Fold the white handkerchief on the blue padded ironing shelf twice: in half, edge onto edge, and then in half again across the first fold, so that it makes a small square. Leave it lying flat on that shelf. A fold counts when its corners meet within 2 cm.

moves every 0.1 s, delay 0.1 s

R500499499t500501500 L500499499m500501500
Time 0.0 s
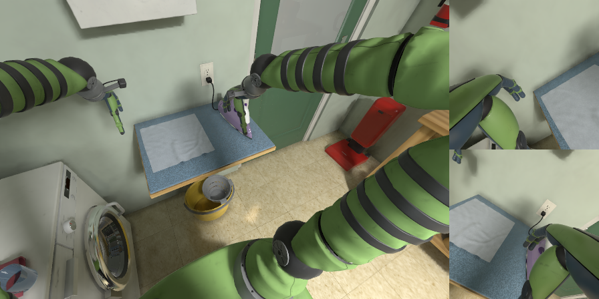C550 R507608378500600500457500590118t515472641i523610644m506610644e572523281 L401609380500600500543500410118t515527641i523390644m506390644e405530263

R497500500t500504502i500495500m500495500 L503500497t500496502i500505500m500505500
R493502502t500505502 L506502493
R488506505499500500500t500507502i500495500m500495500 L510504488499500500500i500505500m500505500
R485508507i500495500m500495500 L513506485499499499500t500494501i500505500m500505500
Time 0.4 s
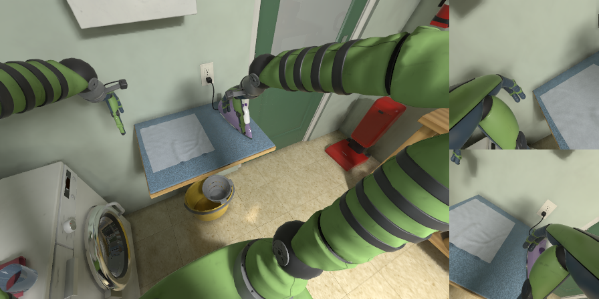C550 R506609379500600500457500590115t515476642i523606644m506606644e571523282 L402610379500600500543500410115t515524642i523394644m506394644e406530263

R482511508499500499500t500504500i500495500m500495500 L515509483t500494500i500505500m500505500
R480514508t500503499i500495500m500495500 L517512482499499499500t500495500i500505500m500505500
R479517509499500499500t500503499i500495500m500495500 L518515480t500496500i500505500m500505500
R479519510t500503501i500495500m500495500 L519517479t499497503i500505500m500505500
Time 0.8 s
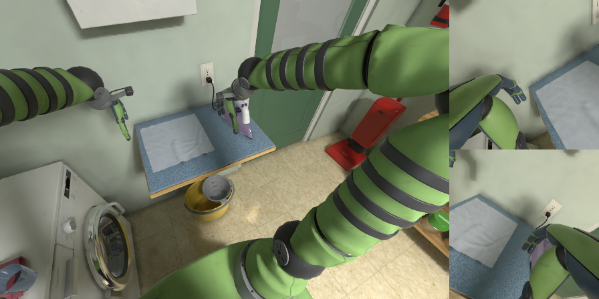C550 R499614382501600498457502590101t516483643i523599644m506600644e568523292 L408614372501600498544498410101t515517643i523401644m506401644e407528259

R479521509t499504502i500495500m500495500 L519519480499499500500t500495500i500505500m500505500
R480523508499500500500t500507500i500495500m500495500 L519521481499499499500t500497500i500505500m500505500
R482525507i500495500m500495500 L517523482498499499500t500494498i500505500m500505500
R484526507t500504499i500495500m500495500 L516525483i500505500m500505500
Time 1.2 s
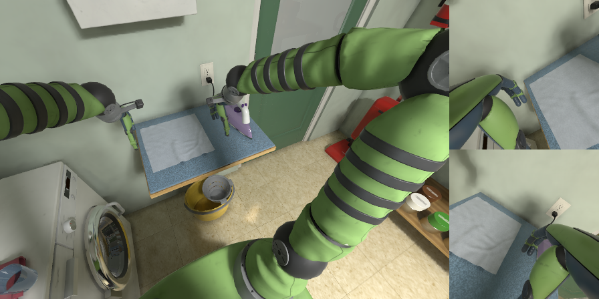C550 R492622386501600497457504590088t515490643i523593644m506593644e564525303 L415622366502600497545497411090t515512644i523407644m506407644e410527257

R486527506500500499500t500506501i500495500m500495500 L515526484t500492500i500505500m500505500
R487527506499500499500t500507499i500495500m500495500 L513526486499499500500t500492499i500505500m500505500
R489526504t500510499i500495500m500495500 L510526488t500490500i500505500m500505500
R490525504t500506500i500495500m500495500 L509525490499499499500t500498500i500505500m500505500
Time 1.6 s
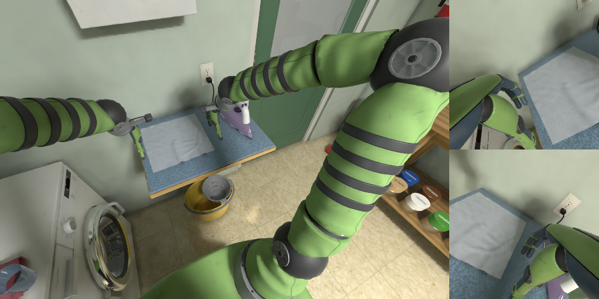C550 R487631388502600495457505590076t515496644i523586644m506587644e560527312 L419631361502600496545496411076t515504644i523414644m506413644e412526258

R493523502500500500500t500505501i500495500m500495500 L507524492t500495501i500505500m500505500
R495522502499500500500t500504501i500495500m500495500 L506522493499500499500t500495501i500505500m500505500
R496519501t500508501i500491500m500491500 L504521495t500489501i500509500m500509500
R497518501499500499500t500512501i500488500m500488500 L503519496499499499500t500489501i500512500m500512500
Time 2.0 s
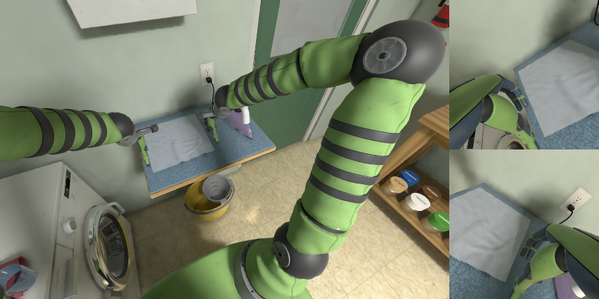C550 R485639389502600494457506590062t515503645i523580644m506580644e557530318 L422639359503600495545494411063t515498645i523420644m506420644e414527261

R498513500t500511501i500488500m500488500 L501514497499499500500t500488501i500512500m500512500
Rt500512501i500488500m500488500 L501507497t500489501i500512500m500512500
Rt500503501i500498500m500499500 Lt500496501i500502500m500501500
Rt500509501i500495499m500498499 Lt500491501i500505499m500502499
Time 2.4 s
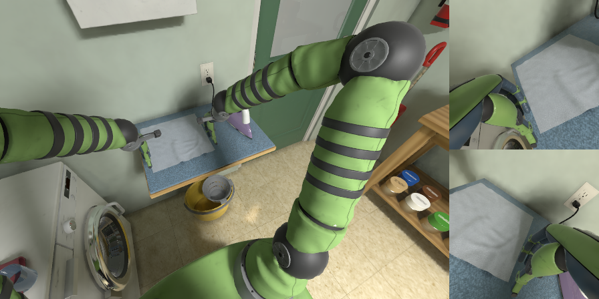C550 R485643389503600494457507590035t515516647i523566644m506566644e556530321 L422643358503600494546493412035t515484647i523434644m506434644e415528263

Rt499499500i500499500m500499500 Lt500501500i500501500m500501500
Rt500504500i500495499m500496499 Lt500496500i500505499m500504499
Rt500499499i500499500m500498500 Lt500500499i500501500m500501500
Rt500502500i500499500 Lt500498500i500501500
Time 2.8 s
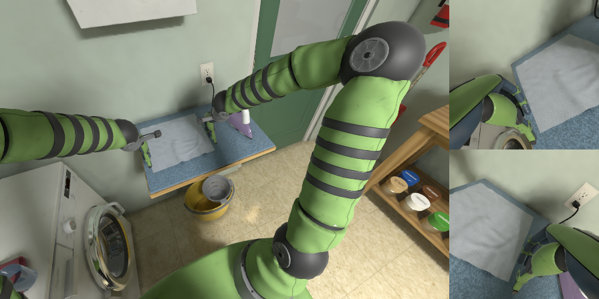C550 R484643389503600494457507590031t515518647i523563643m506565643e556530321 L422643358503600494546493412031t515482647i523437643m506435643e415528263

R500498498t500507500i499496499m500498500 Lt500493500i499504499m500502500
Rt500502500i500499500m500500501 Lt500501500i500500501m500502501
Rt500498500i500501501m500499501
hold
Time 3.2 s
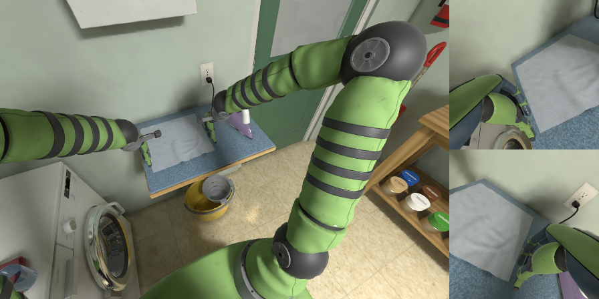C550 R485642389503600494458507590027t515521647i523562643m506564644e556530320 L422643358503600494546493412028t515480647i523438644m506437644e415528263

Rm500499500
hold
R499501499 L500500499
R498507498 L502506500
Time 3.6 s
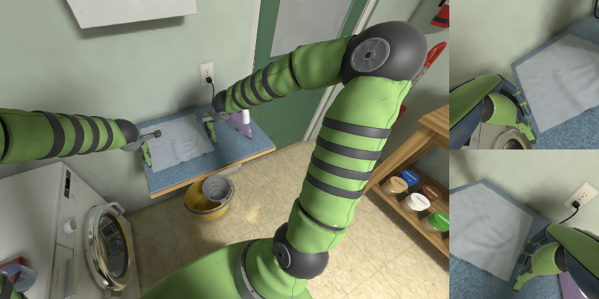C550 R484642389503600494458507590030t515518647i523563644m506564644e556530320 L422643358503600494546493412030t515482647i523437644m506437644e415528263

R496514497 L504514501
R495520497 L505520501
R495522497 L504523501
R496523497 L503523500
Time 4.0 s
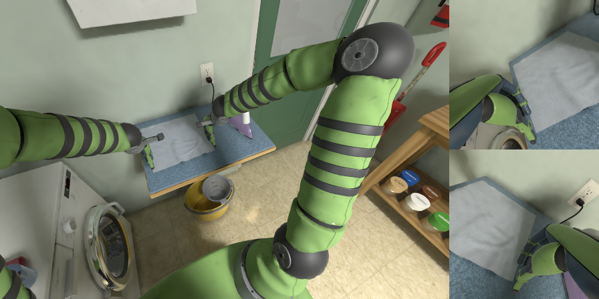C550 R483648388503600494458507590030t515518647i523563644m506564644e553532324 L423649359503600494546493412030t515482647i523437644m506437644e417529267

R497523497 L503523500
R498522498 L502522500
R499520499 L501520500
R500515499 L500516499
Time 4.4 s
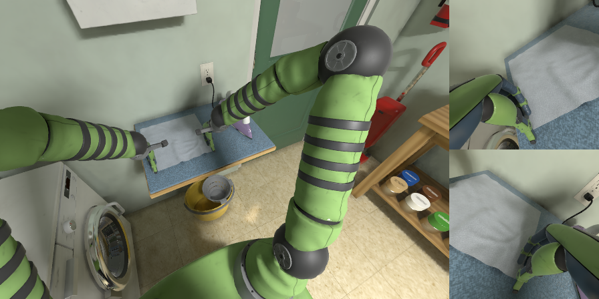C550 R482656388503600494458507590030t515518647i523563644m506564644e550534328 L424657359503600494546493411030t515482647i523437644m506437644e421531272

R500510499 L500510498
R500505499 L500505498
R500503498 Li500499500
Lm500499500
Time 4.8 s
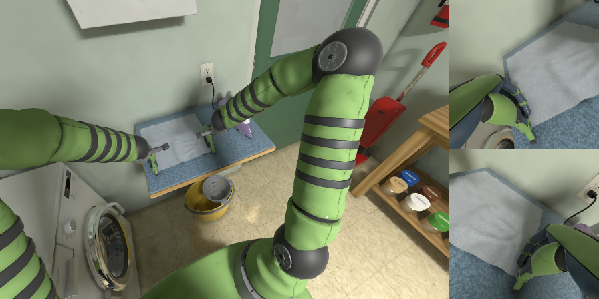C550 R482659388503600494457506590029t515518647i523562643m506563644e549535330 L424659360503600494546494412030t515482647i523437644m506437644e422532274

Ri501502500
Lm501499500
Rt500502499i501498500m500497500 Lt500497500i500502500m501503500
Rt500504500i500497501m500496501 Lt500495500i500504500m500505500
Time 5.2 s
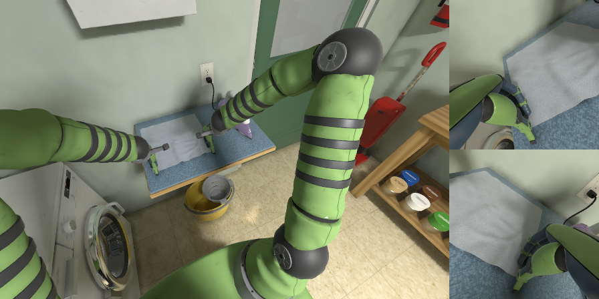C550 R482659388503600494458506590029t515518647i523562643m506562643e549535330 L424659360503600495546494412029t515482647i523438643m506437643e422532274

hold
Rt500505500i500496501m500495500 Lt500495500i500504500m500505500
Ri500495500m500495500 Lt500495500i500504501m500505500
Rt500504500i500495500m500495500 Lt500495500m500505500
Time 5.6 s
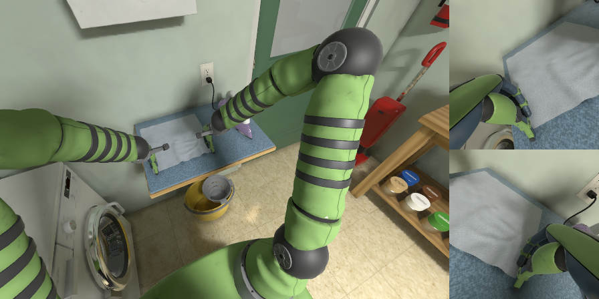C550 R482659388503600495457506590021t515523647i523559644m506557644e549535330 L424659360503600494546494412021t515477647i523441643m506443644e422532274

Rt500505500i500501500m500495500 Lt500495499i500504500m500505500
R501502498i500502500m500495500 Lt500495500i500499500m500505500
Rt500505500m500495500 Lt500495500m500505500
Rt500505500m500495500 Lt500495499m500505500
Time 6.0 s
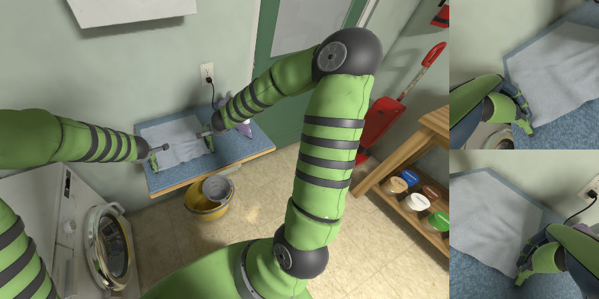C550 R482659388503600494457507590013t515526647i523557643m506551644e549535330 L424659360503600494546494412010t515471646i523443643m506450644e422532274

Rm500495500 Lm500505500
Rt500505500m500495500 Lt500495499m500505500
Rm500495500 Lt500495499m500505500
Rm500495500 Lt500495500m500505500
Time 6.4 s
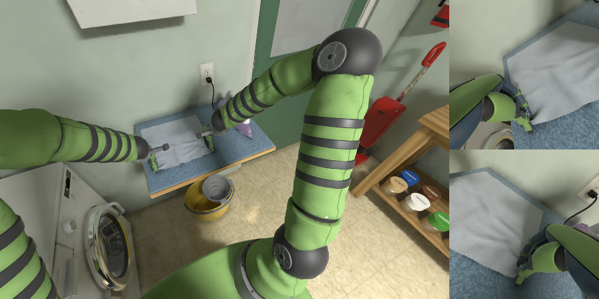C550 R482659388503600494457507590008t515528646i523557643m506546644e549535330 L424659360503600494546494411002t516466646i523443643m506455644e422532274

Rt500504500m500499500 Lt499499500m500501500
Lt500494499i500503499m500503498
Rt500504500 Lt500488499i499506498m499504497
Lt500483498i499508497m499506496
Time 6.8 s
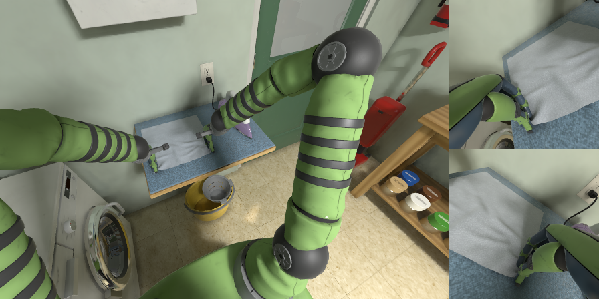C550 R482659388503600494457507590007t515529646i523557643m506545644e549535330 L424659359503600494546494411001t516465646i523444643m506455644e422532274

Rt500504500 L500501499m499507497
hold
Rt501503500i500500501m500498499 Lt500485498i500503499
Rt501509499i499497499m500497498 Lm500507497
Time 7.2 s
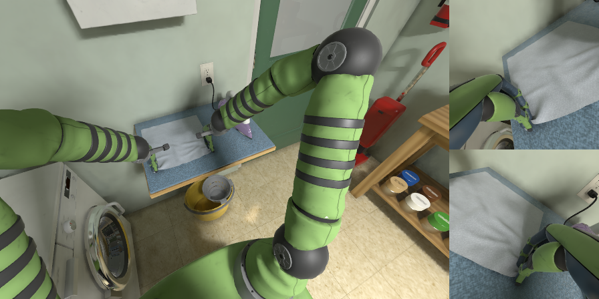C550 R482659388503600494457507590006t514530646i523557643m506545644e549535330 L424659359503600494546493411000t516463645i522449641m505455644e422532274

Rt501514499i499493498m500495497
Rt501515499i499493498m500495498
R501499499t501514499i499494498m500494498 L500499499
R501493499501500501500t501514499 L500493498501500500500
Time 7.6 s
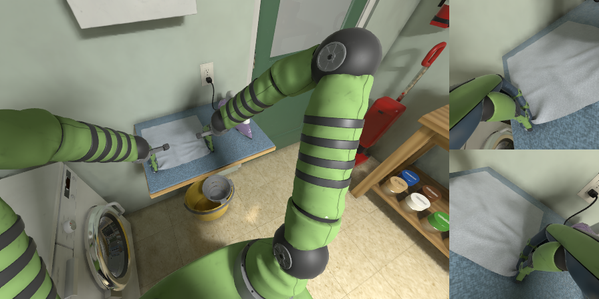C550 R482659388503600494457507590000t515534646i522550641m506544643e549535330 L424659359503600494546493411000t516463645i523449641m506455644e422532274

R501485497t501514499i500498500 L501485497
R502474496502499501500i500498500m499493498 L502474495502501501500i499504499m500508497
R502465493502499501500m499493497 L503466494502501501500t500485498
R503461493503499501500t500513498i500497499 L503461493503501501500
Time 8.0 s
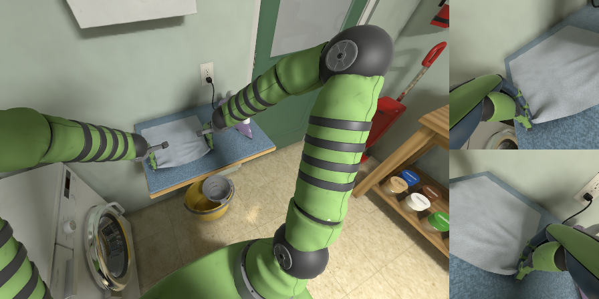C550 R482654387502600495457505590000t516536646i522550642m506544644e551533327 L425654358502600495546495411000t516462645i522449642m506455645e421531271

R503460493t500513498i500496499m500493497 L503460494
R503462494502499501500 L502462494502500501500
R502465494502499501500t499514498i499495498 L502465494502501501500
R502469495i499494498 L502469494502501501500
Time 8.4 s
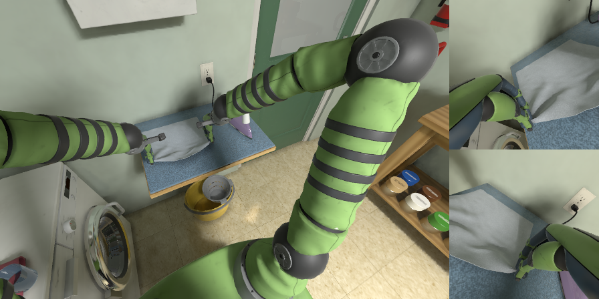C550 R483639385501600498456502590000t517537646i523550642m507542644e557528315 L425639357501600498545498411000t516462645i522449642m506455645e417526259

R502474495502500501500t499514498m499494497 L502474495502501501500
R501483497 L501483497
hold
R500498499 L500498499
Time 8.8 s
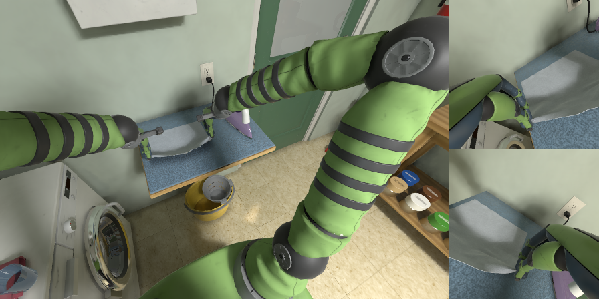C550 R484632385500600500456500590000t517537646i523550642m506542644e559527311 L426632356500600500544500410000t516462645i522449642m506455645e416524254

hold
hold
hold
hold
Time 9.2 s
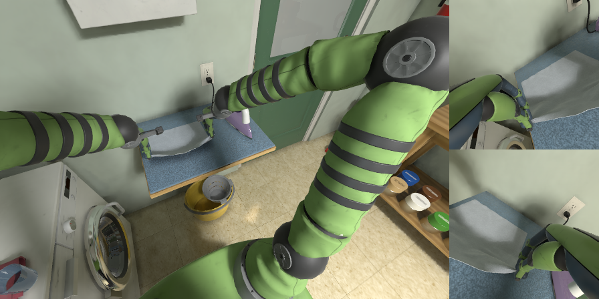C550 R484632385500600500456500590000t517537646i523550642m506542644e560526310 L426632356500600500544500410000t516462645i522449642m506455645e416524254

hold
hold
hold
hold
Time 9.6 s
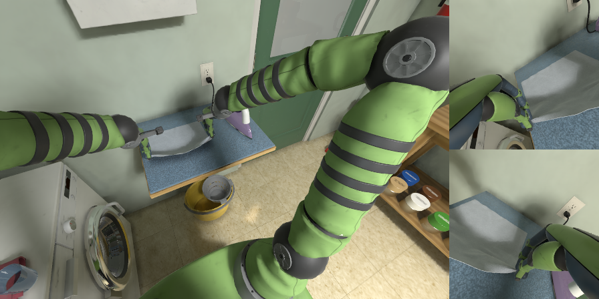C550 R484632385500600500456500590000t517537646i523550642m506542644e560526310 L426633356500600500544500410000t516462645i522449642m506455645e416524254

hold
hold
hold
hold
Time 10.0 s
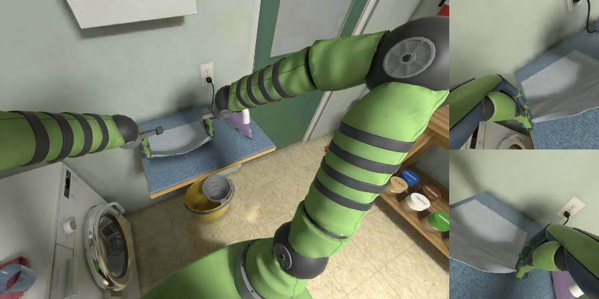C550 R484632385500600500456500590000t517537646i523550642m506542644e560526310 L426633356500600500544500410000t516462645i522449642m506455645e416524254

hold
hold
hold
hold
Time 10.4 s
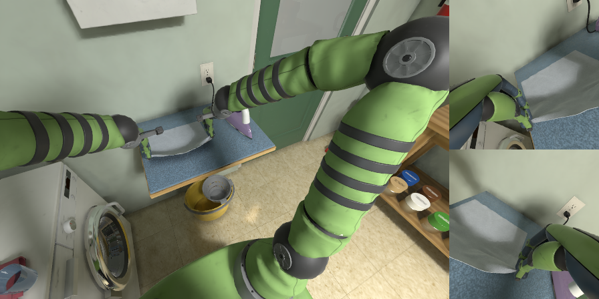C550 R484632385500600500456500590000t517537646i523550642m506542644e560526310 L426633356500600500544500410000t516462645i522449642m506455645e416524254

hold
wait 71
R494500511 L493500511
R488501523501500500500 L486501523501500501500
R481504537 L479504537
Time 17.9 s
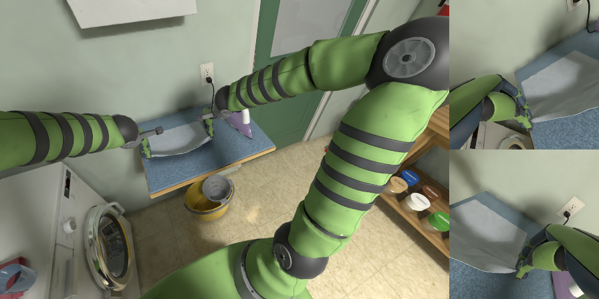C550 R483632387500600500456500590000t517537646i523550642m506542644e558527314 L425632358500600500544500410000t516462645i522449642m506455645e415525257

R477508544502500500500 L476507543
R475512548 L473512547502500500500
R473516551502500501500e476524547 L471516550
R473521551e475528547 L471522551502501501500
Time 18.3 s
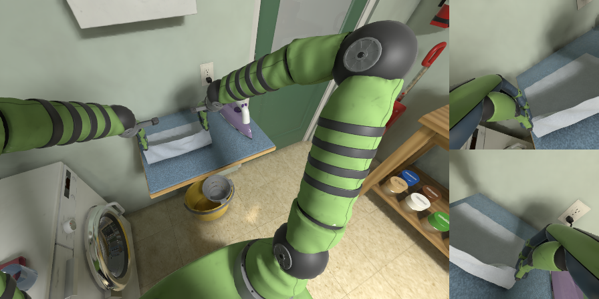C550 R476635399500600501456499590000t517537646i523550642m506542644e552531323 L418635370499600501544501410000t516462645i522449642m506455645e415529266

R474525551502501501500e474531546 L471525551502501501500
R476529548 L474529547
R477530544502501501500 L475530543
R481530537502500501500 L479530536502500501500
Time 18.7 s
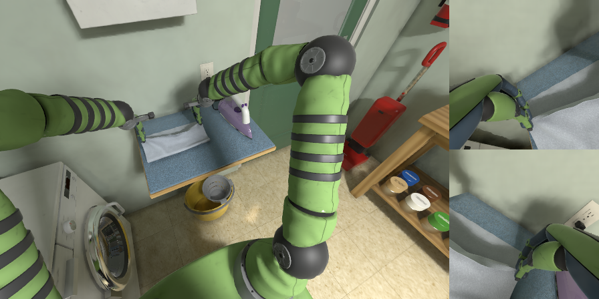C550 R466645419499600502457498590000t517537646i523550642m506542644e542544342 L407645390499600502544502410000t516462645i522449642m506455645e412541284

R484528530 L482528530502500501500
R489523521503500501500 L487523522503500501500
R492518515 L491518515
R495510508t498508500i499497499m500500498 L495511508t499492499i500501499m500503497
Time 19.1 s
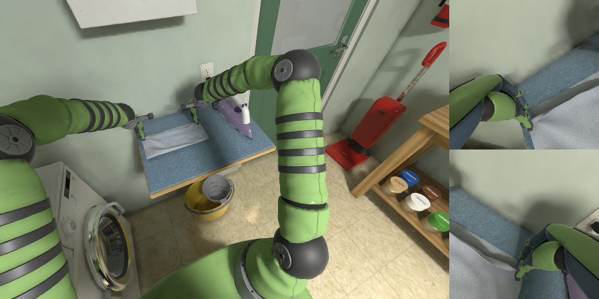C550 R461654429499600503457496590000t517537646i523550642m506542644e536551348 L402654400498600503543504410000t516462645i522449642m506455645e412548292

Rt498496501i500503501m500509500 Lt499505501i500496501m500493499
Rt497487501i500508501m500513499 Lt498513501i501493502m500487499
Rt497485501i500508501m500516501 Lt498516501i501493502m500487499
Rt499489500 Lm500491500
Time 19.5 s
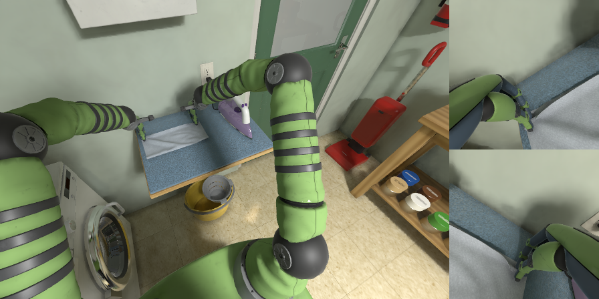C550 R460657431498600505457495590008t515530647i523555643m506552643e534553350 L400657402498600505543505410009t515469646i523444643m506446644e412551295

Rt500496500i500502501m500505501 Lt500504500i500499500m500497500
hold
R500499499i500499500m500499500 L500500499
R498500503 L498500503
R496500508 L496500507
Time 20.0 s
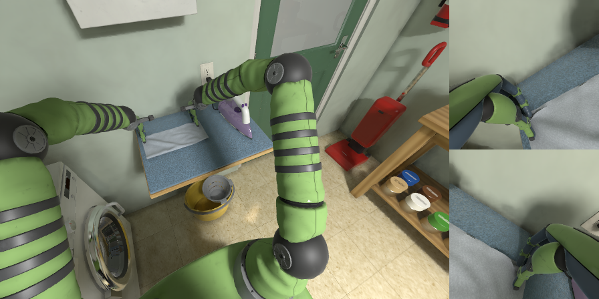C550 R460657431498600505457495590020t515523647i523559644m506559644e534553350 L400657402498600505543505410020t515476646i523442644m506441643e412551295

R494501512 L493500512
R493501513 L492500513
R493500513 L493500514
R493499513 L493500513
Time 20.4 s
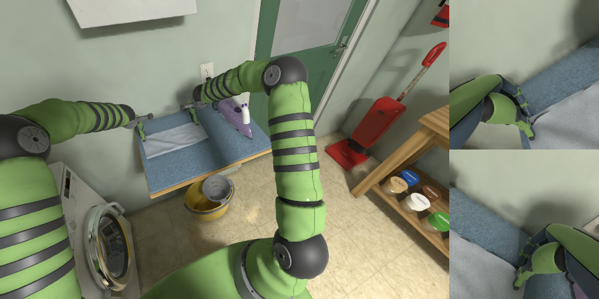C550 R459657435498600505457495590020t515523647i523558644m506558644e533556352 L398657406498600505543505410020t515476646i523442644m506441643e411554297

R494499512 L494500513
R494498512 L494497511
R495492509 L496492509
R496487506 L497486506
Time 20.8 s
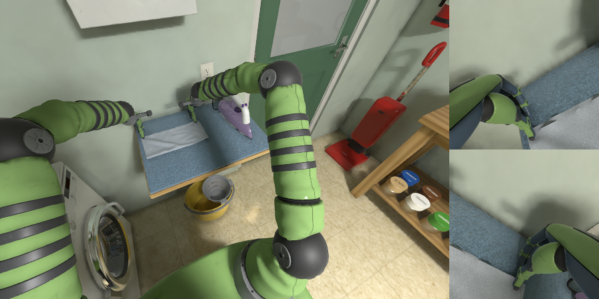C550 R456657440498600505457495590020t515523647i523558644m506558644e531560355 L396657411498600504544505410020t515476646i523442644m506441643e408558299

R498486503 L498487503
hold
hold
hold
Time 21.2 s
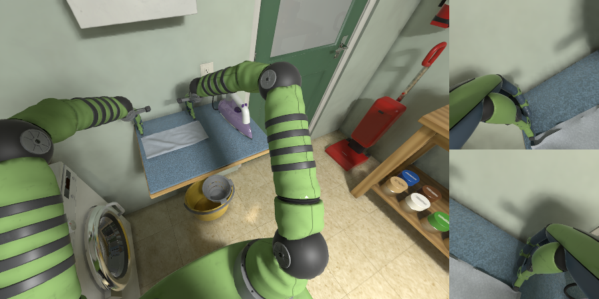C550 R455654442498600505457495590020t515523647i523558644m506558644e532560355 L395654412498600505543505410020t515476646i523442644m506441643e407558299

R500496499500492500500t500497500i500503500m500503500 L505490499499508501500t500503500i500497500m500497500
R500493499500484499500t500496500i500504500m500504500 L512482499498516501500t500504500i500496500m500496500
R501491499499478499500 L521477498497523501500t500504500m500497500
R501490498499476499500 L530480498497524501500
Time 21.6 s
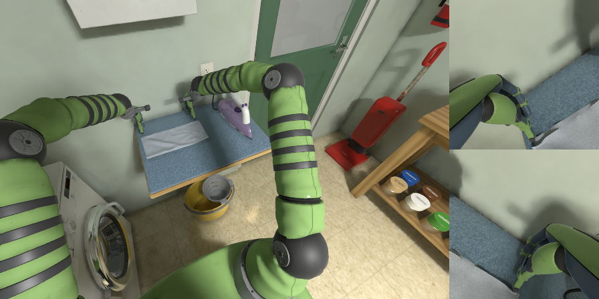C550 R455653442498600505447495585026t515521647i523561644m506561644e535561356 L398650412497600503533504406026t515479647i523439644m506438643e405558298

R501489499499476499500 L537483498497524501500
R501488498500476499500 L543485498497524501500
R502487498500476499500 L548488498497524500500e490511504
R502487496499476499500 L551490497496524500500e493513507
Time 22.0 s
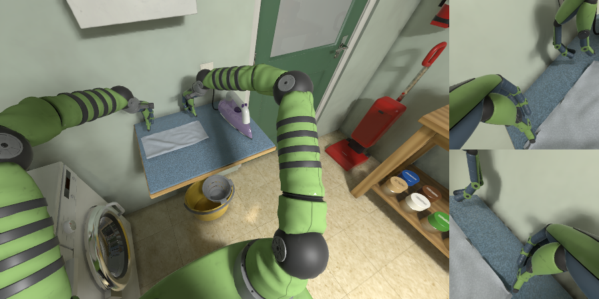C550 R456649441499600503423497564028t515520647i523562644m506562644e546570362 L412645412496600500502500400028t515480647i523438644m506438643e399559296

R503486496499476499500 L554492498496523500500e497516510
R503487495499476499500 L555493497496523501500
R504488494500476499500 L555496497497524501500
R505489493499476499500 L555496497497524501500
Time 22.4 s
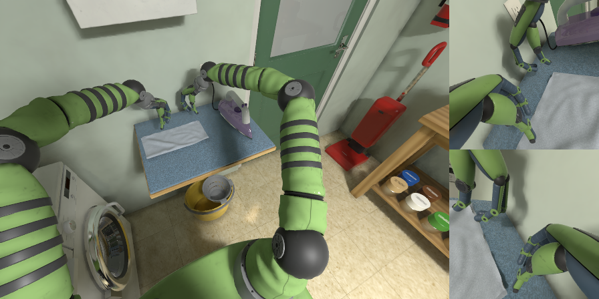C550 R457644440500600502408499540028t515520647i523562644m506562644e550578366 L431642411494600497474496404028t515480647i523438644m506438643e399563299

R507491492499476499500 L555499497497524500500
R508493491499476499500e499523509 L554499498497523500500
R508496491500476498500 L552501497497523501500
R508500491500476498500 L549501497497524501500
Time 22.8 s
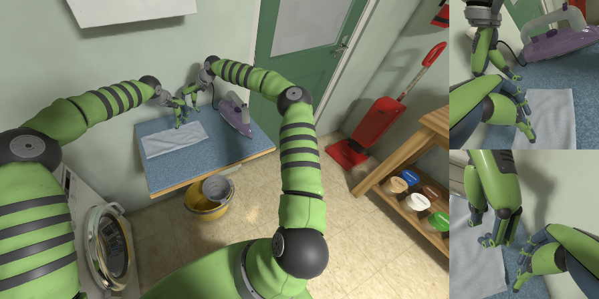C550 R459642437500600502401500512028t515520647i523562644m506562644e551585368 L450642411492600495448492415028t515480647i523438644m506438643e403569305

R506502492499476498500 L546502497496524501500
R505504492499476499500 L542503498496524501500
R503505494499477499500 L539504497496523501500
R503506495499477498500 L535505497497523501500
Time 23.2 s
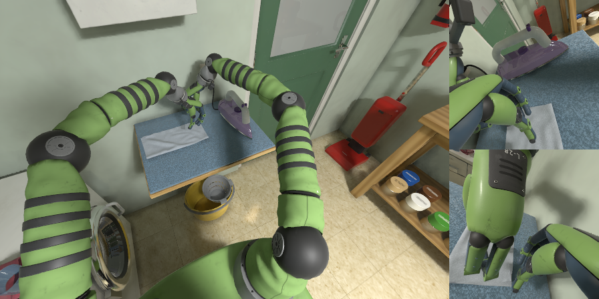C550 R461643435501600502401501483028t515520647i523562644m506562644e547591370 L465643410489599493426487434028t515480647i523438644m506438643e411578312

R502506496499477498500 L531506497497524501500
R500505496500477498500 L525507498497523501500
R500503497500484499500 L516505498498516500500
hold
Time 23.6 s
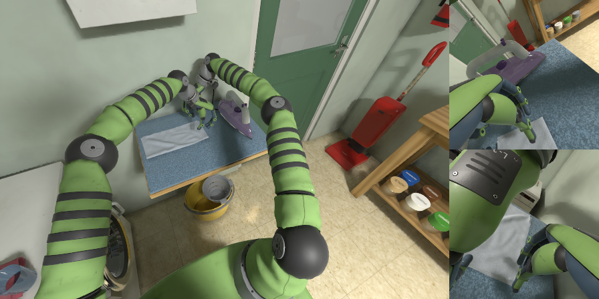C550 R462646434502600502408503460028t515520647i523562644m506562644e540595371 L473645410486599493413485454028t515480647i523438644m506438643e419584316

hold
L500499498500500500500
hold
R500500498 L500500498
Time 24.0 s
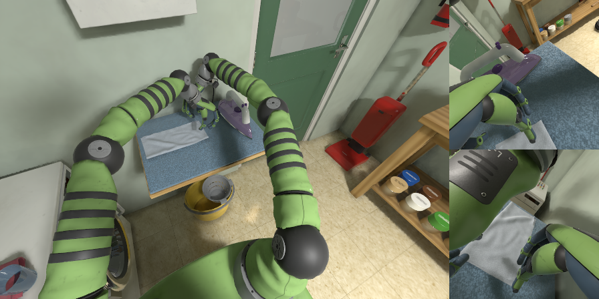C550 R462646434503600501410503457028t515520647i523562644m506562644e537596371 L474646409486599493411485457028t515480647i523438644m506438643e422587318

R500504498 L500505498
R500510498 L500510498
R499515499 L500515498
R499518499 L499517497
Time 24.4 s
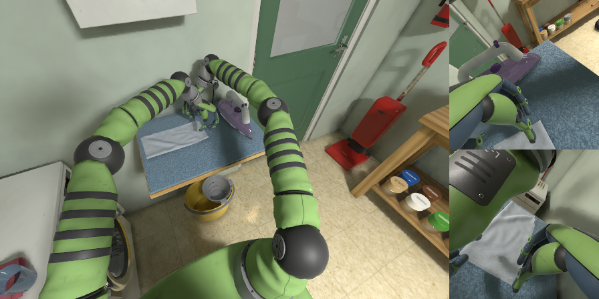C550 R462649434503600501410503457028t515520647i523562644m506562644e538597372 L475649409486599493411485457028t515480647i523438644m506438643e421588318

R499518499 L499518497
R500518498 L499518497
R500516498500499500500 L500517498
R501515498 L500515499
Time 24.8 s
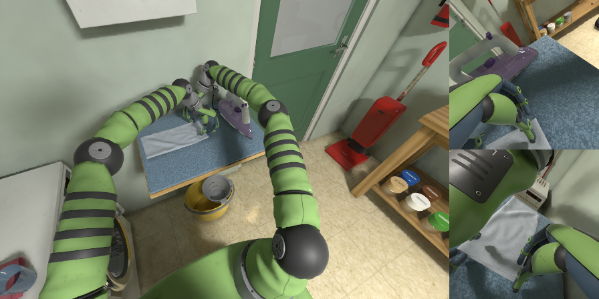C550 R462655434503600501410503457028t515520647i523562644m506562644e539600372 L475655409486599493411485457028t515480647i523438644m506438643e420590318

R500511499 L500511498
R500508499 L500508498
L500504498500499500500
hold
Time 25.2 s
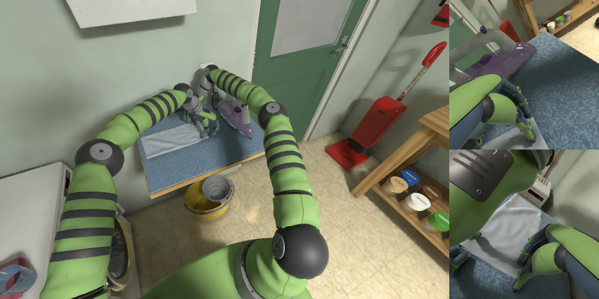C550 R462659434503600501410503456028t515519647i523562644m506562644e539602373 L475659409486599493411485457027t515480647i523439643m506438643e419591319

Rm500501500 Li500499501
Ri500501500
Li500498501
hold
R498501498 L498501498
R497501497m500501500 L497501498i501497501
R495501497 L496501497
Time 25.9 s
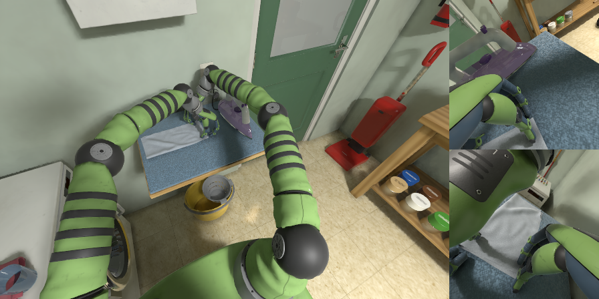C550 R462659434503600501410503456028t515519647i523562643m506562643e538602373 L475658409487599493411485456027t515480647i523439643m506438643e419591319

R495501496t500503500i500499501m500499501e497505501 L495501497t500498500i501500501m500502500
R494501496i500500501m500500501 L495502497499500502500t500496500i500501500m500501500e498506500
R495501496t500508501i500498500m500499500 L495502497t501492500i499505499m500502499e501505502
R495501496t501513500i500495498m500497499 L496502497499501504500t501487500i499508498m500504499
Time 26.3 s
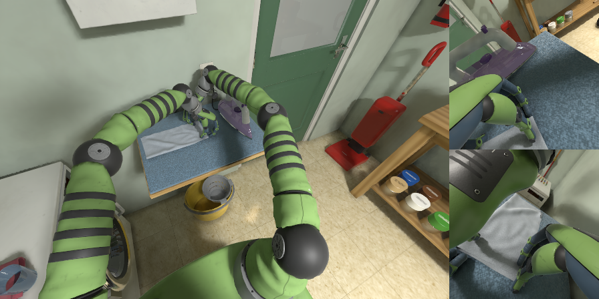C550 R461659434503600501410503456026t515519647i523559643m506560643e538602373 L474658409486599493411485456025t515479647i524438644m506439643e418591319

R495501496t501517500i499493497m500496498 L496501497499500504500
R495500496i499494498m500496499 L496500496498500504500t500487500i499508498m500506499
R495500496t501514500i499495499m500496499 L496500497498500503500t500488500i499507499m500505500
R495500496t501512500i500496500m500496500 L496500497498500503500t501489499m500505499
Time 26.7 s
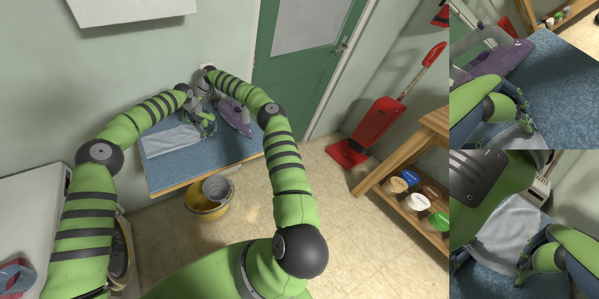C550 R459659433503600502410503456009t515530647i522552641m506556642e537602373 L472659408482598491412480457005t515466647i522448641m506444642e420591319

R495501495t501511499i500495499m500496500 L497501497499500503500t501491499i500504500m500504500
R495501495t501511499i500495499m500496500 L497501497499500503500t501491499i500505499m500504500
R495501496t501510499i500496499m500496500 L497501497499500503500t501490499i499507498m500504500
Rt501511499i499495499m500496500 Lm500504500
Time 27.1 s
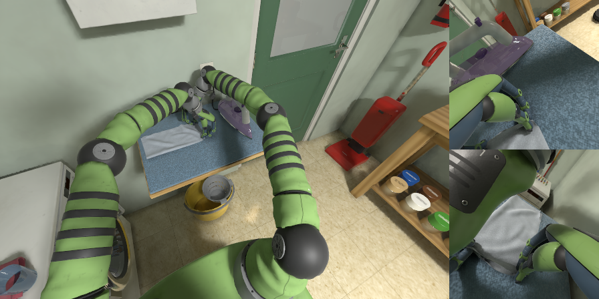C550 R458659432503600502410503456002t515534646i522549641m506551642e537602373 L471659407479597490413476457000t515462646i523449642m506449642e421590319

R496500497t501512499i499494499 L498501498499500502500t501492498i499507498
Rm500497500 Lt501494499i499506499
Rt501513499 Lt501492499i499506498
Ri499494498m500497499 Lt501487499i499508498m499504499
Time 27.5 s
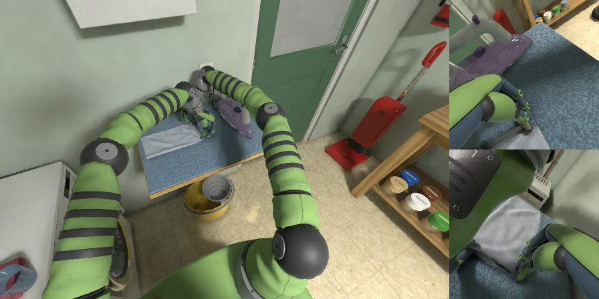C550 R458659432503600501410503456000t515534646i522548642m506549642e537602373 L471659407477597489413474458000t515464646i523451643m506451643e422591319

Rt501514499m500497499 L498499498i499508497
R499496498 L498495498m500504499
R498491497i499494498 L498491497t501486499i498508497m500504499
R496483496 L497483497t501486498
R495478496 L496479496
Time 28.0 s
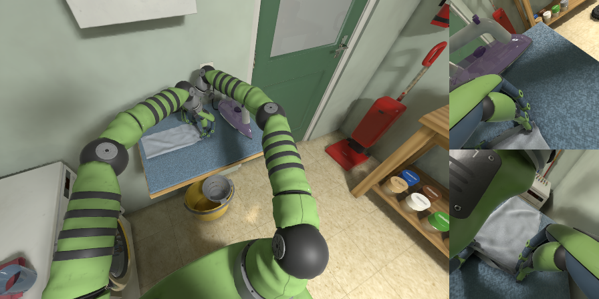C550 R457658432503600501410503456000t515535646i522548642m506548643e537602373 L470658407477597488413474458000t515464646i523451643m506451643e422590319

R495482496 L496482496m500504498
R497490497i499493497 L497490497m500504498
Li498508497
R500499499
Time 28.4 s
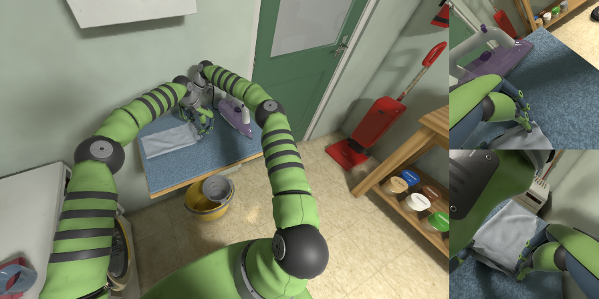C550 R456652431503600501410503456000t515535646i523547643m506548643e536599372 L469652406477597489413474458000t515464646i523452643m506452643e421587318

hold
Rm500496499
hold
L499499498
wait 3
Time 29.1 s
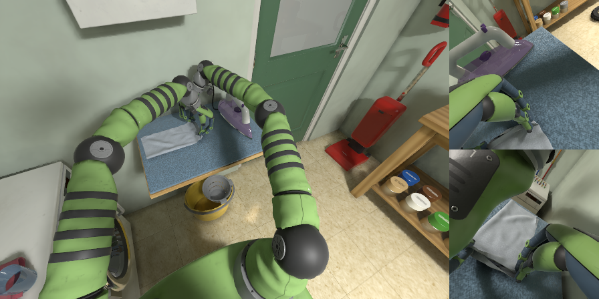C550 R456652431503600501410503456000t515535646i523547643m507548643e535599372 L469652406477597488413474458000t514464646i523452643m506452643e421587318

R496490497500500501500 L494490495501500499500
R490481494499500502500 L487481492501500498500
R482473490 L478472488501500497500
R474472486499500502500 L471471484501500497500
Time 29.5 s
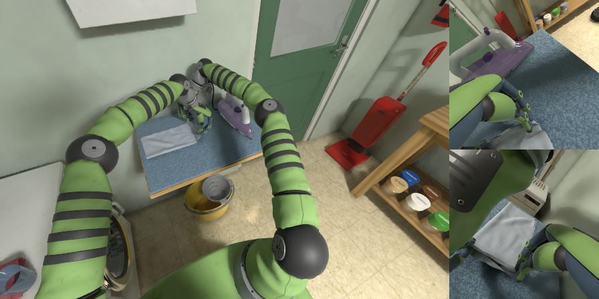C550 R454649430501600501410501456000t515535646i523547643m507548643e535598372 L467649405478597489413475457000t514464646i523452643m506452643e419585317

R466473482499500503500 L462473480501500497500
R459476479499500503500 L454476476501500497500e451480476
R453482476499500503500 L448482473501500497500e447483473
R449489475499500503500 L445489472501500497500e447487471
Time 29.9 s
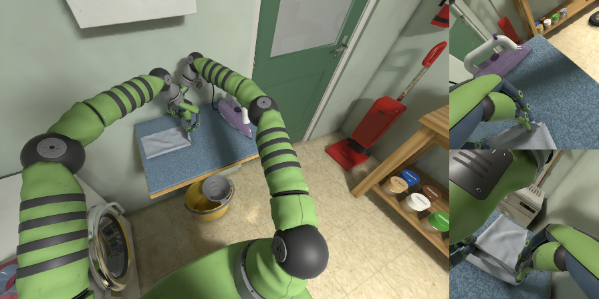C550 R440640424498600499410498456000t515535646i523547643m507548643e527594370 L452640398481598491412479457000t514464646i523452643m506452643e401575308

R448497475499500503500 L444497471501500497500e449490469
R448504475498500503500 L444504471501500497500e451494468
R450512475498500503500 L445512471e454499469
R453518476499500504500m499496498 L448518473501499497500
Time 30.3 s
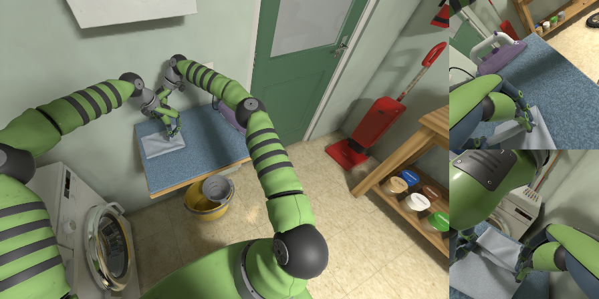C550 R425640417495600497410495456000t515535646i523547643m507548643e519594369 L435640390484598493411483457000t514464646i523452643m506452643e387572299

R459523479499500504500 L454522476
R465525482e480521497 L461524479501500497500m500505498
R472525486499500503500 L469524483501500497500
R479524489499500503500 L476524486
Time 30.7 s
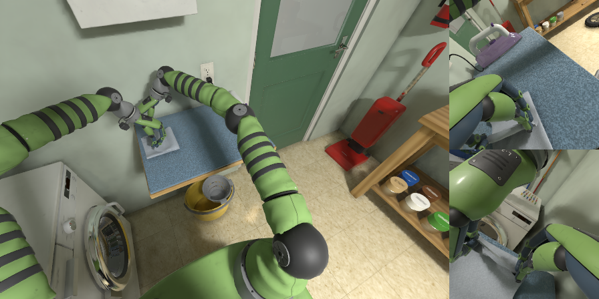C550 R410648410492600496411491456000t515535646i523547643m506548643e511599368 L420648382487599494411486456000t514464646i523452643m506452643e374573289

R486521492499500504500 L483522490501500497500
R490517494499500504500 L488518492
R495510497t501507499i499497498m500500499 L493511495501500498500t501492500i499504498m500501499
Rt500497500i499505500m500506500 Lt501504501i500496500m500495500
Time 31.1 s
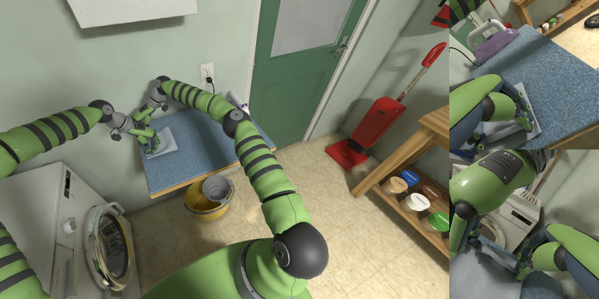C550 R404656407488599494411486456000t515535646i523548643m506548643e508606368 L414656379491599495411489456000t514464646i523452643m506452643e367577285

Rt500489500i500510501m500510501 Lt501511501i501490501m500490501
Rt500487500i500510501m500509501 L501499499t501514500i501490500m500491500
Rt500490500 Lt500510500
Rt500497500 Li500498500m500498500
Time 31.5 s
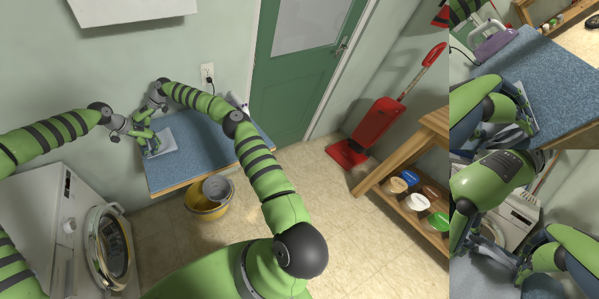C550 R404656407487599494411486457019t515525646i523558643m506559644e508606368 L413656378491599495411490456019t515475646i523442643m506442643e366577284

Lt500501500
L500498499
L496496497
L491494495
L483490491
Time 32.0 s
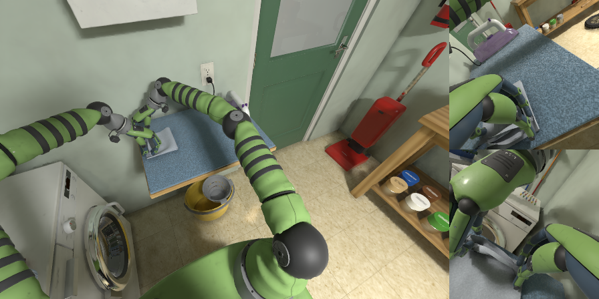C550 R404656407487599494411486457020t515524646i523559643m506559644e508606368 L413655378491599495411490456020t515476647i523442644m506441644e366577284

L477486488
L471479485
L470474484
L471471484
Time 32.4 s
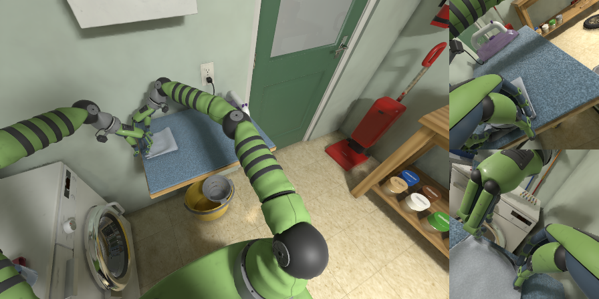C550 R404656407487599494411486457020t515524646i523559643m506559644e508606368 L404650374491599495411490456020t515476647i523442644m506441644e363575279

L477473487
L485481492
L494490496
hold
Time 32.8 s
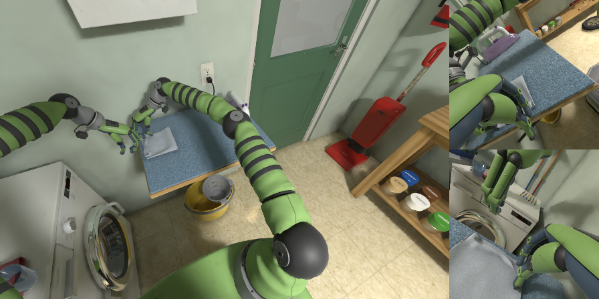C550 R404656407487599494411486457020t515524646i523559643m506559644e508606368 L397642371491600496411490456020t515476647i523442644m506441644e361571273

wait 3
R502499499
L502499500
hold
hold
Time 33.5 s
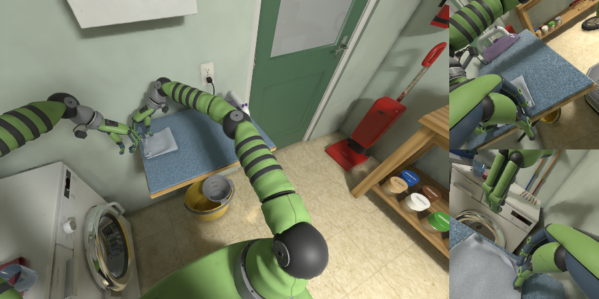C550 R404656407487599494411486456020t515524646i523559643m506559644e508606368 L397642370491599495411490456020t515476647i523442644m506441644e361571273

hold
R499500499
R497502499
R495502498
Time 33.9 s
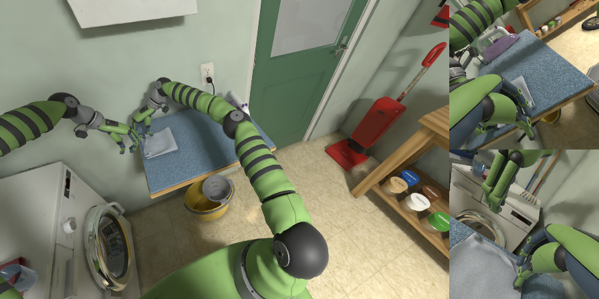C550 R404656407487599494411486457020t515524646i523559643m506559644e508606368 L397642371491599495411490456020t515476647i523442644m506441644e361571273

R495501497
R497500497
hold
hold
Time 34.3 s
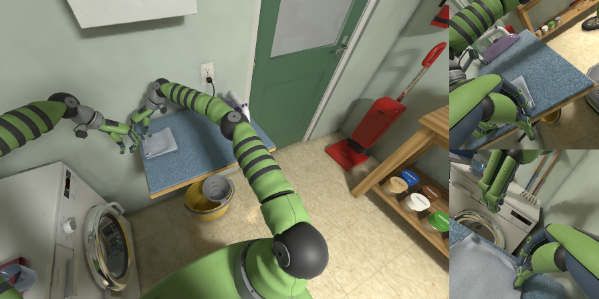C550 R403657407487599494411486457020t515524646i523559643m506559644e506607367 L397642371491599495411490456020t515476647i523442644m506441644e361571273

hold
R498499498
R496499497
R494499495
R494499495
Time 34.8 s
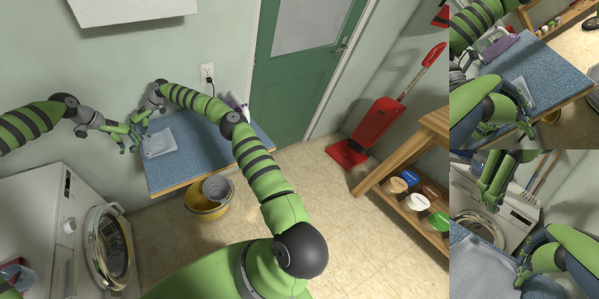C550 R401657406487599494411486456020t515524646i523559643m506559644e505607367 L397642371491599495411490456020t515476647i523442644m506441644e361571273

R494497495
R493494496
R492492495
R491491494
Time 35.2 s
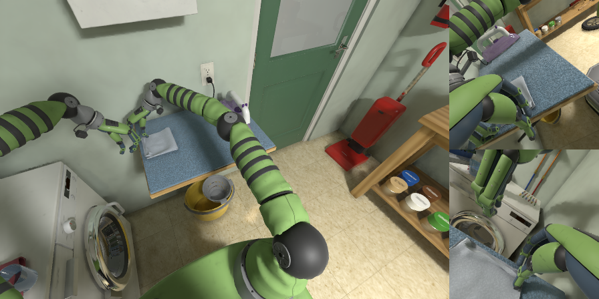C550 R399656405487599494411486457020t515524646i523559643m506559644e503607366 L397642371491599495411490456020t515476647i523442644m506441644e361571273

R490495493
R490498494
R492504494
R494506495
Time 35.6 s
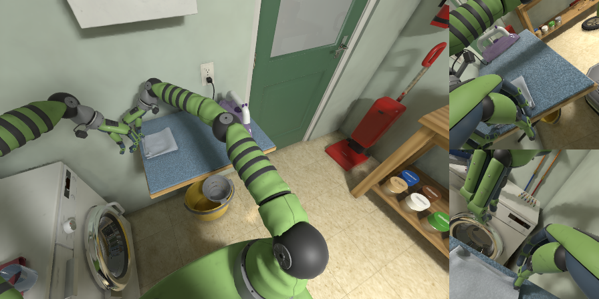C550 R395655403487599494411486456020t515524646i523559643m506559644e499606364 L397642371491599495411490456020t515476647i523442644m506441644e361571273

R498507497
R499506499
R501503499
hold
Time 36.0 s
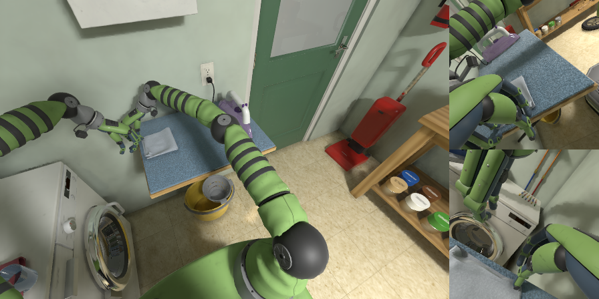C550 R394657402487599494411486456020t515524646i523559643m506559644e498607364 L397642371491599495411490456020t515476647i523442644m506441644e361571273

hold
hold
R501491499t500499500 L501495499
R502481499t500496500i500502500m500502500 L501490499t500503500i500497500m500498500
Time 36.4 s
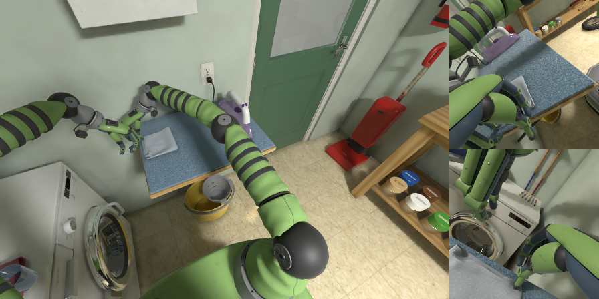C550 R394657402487599494411486456020t515524646i523559643m506559644e499607364 L397642371491599495411490456020t515476647i523442644m506441644e361571273

R504466499500500499500t500495500i500503500 L500482498m500497500e501498499
R506457500501500498500t500497500m500502500 L500478497m500498500
R509452500502500496500t500496500i500504500m500504500 L498475496t500505500i500496500m500496500
R513452501503500495500 L498475495t500503500i500498500m500498500
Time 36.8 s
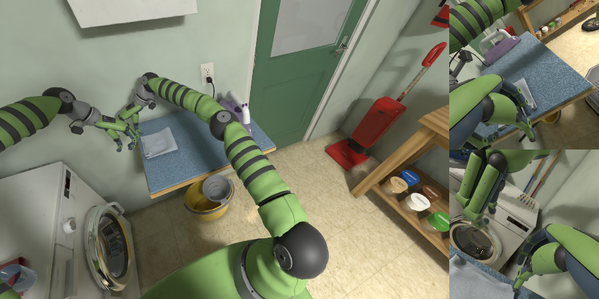C550 R395646402489599494411487456026t515520647i523562643m506561644e498602363 L397636370491599495411490456025t515479647i523439644m506439644e362570272

R517455501503500494500t500494500i500505500m500506500 L497476493t500506500i500494500m500494500
R519459501503500494500t500497500i500502500m500502500 L497479492t500502500i500498500m500498500
R519465501503500494500t500494500i500506501m500506500 L497481492t500507500i500494500m500494500
R518471501503500494500 L497484493
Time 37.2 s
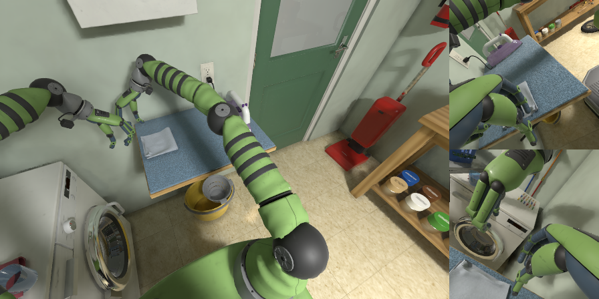C550 R401630404496600498410496456037t515515647i523567644m506567644e497591360 L395628368491599495411490456036t515485647i523433644m506434644e362565269

R513481501i500504500 L498490495m500496500
hold
hold
L501499499
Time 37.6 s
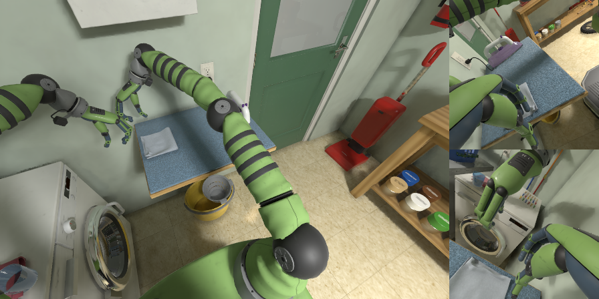C550 R404625404500600500410500456044t514511647i523571644m506571644e497588359 L394626367491599495411490456045t515489647i523430644m506430644e363564268

hold
hold
hold
hold
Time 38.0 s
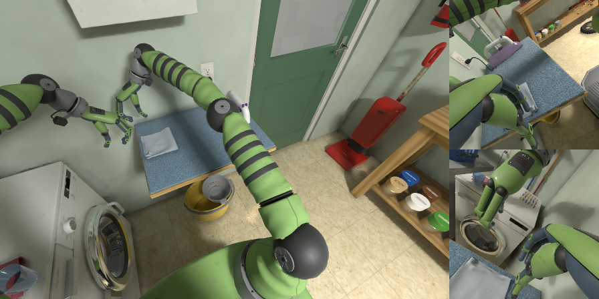C550 R404626404500600500410500456045t514511646i523571644m506571644e497588359 L394626367491599495411490456045t515489647i523430644m506430644e363564267

hold
hold
hold
hold
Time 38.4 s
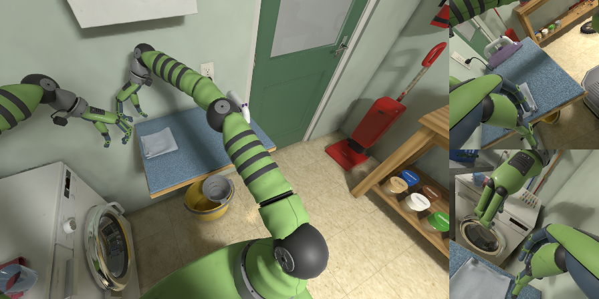C550 R404626404500600500410500456045t514511647i523571644m506571644e497588359 L394626367491599495411490456045t515489647i523430644m506430644e363564267

done
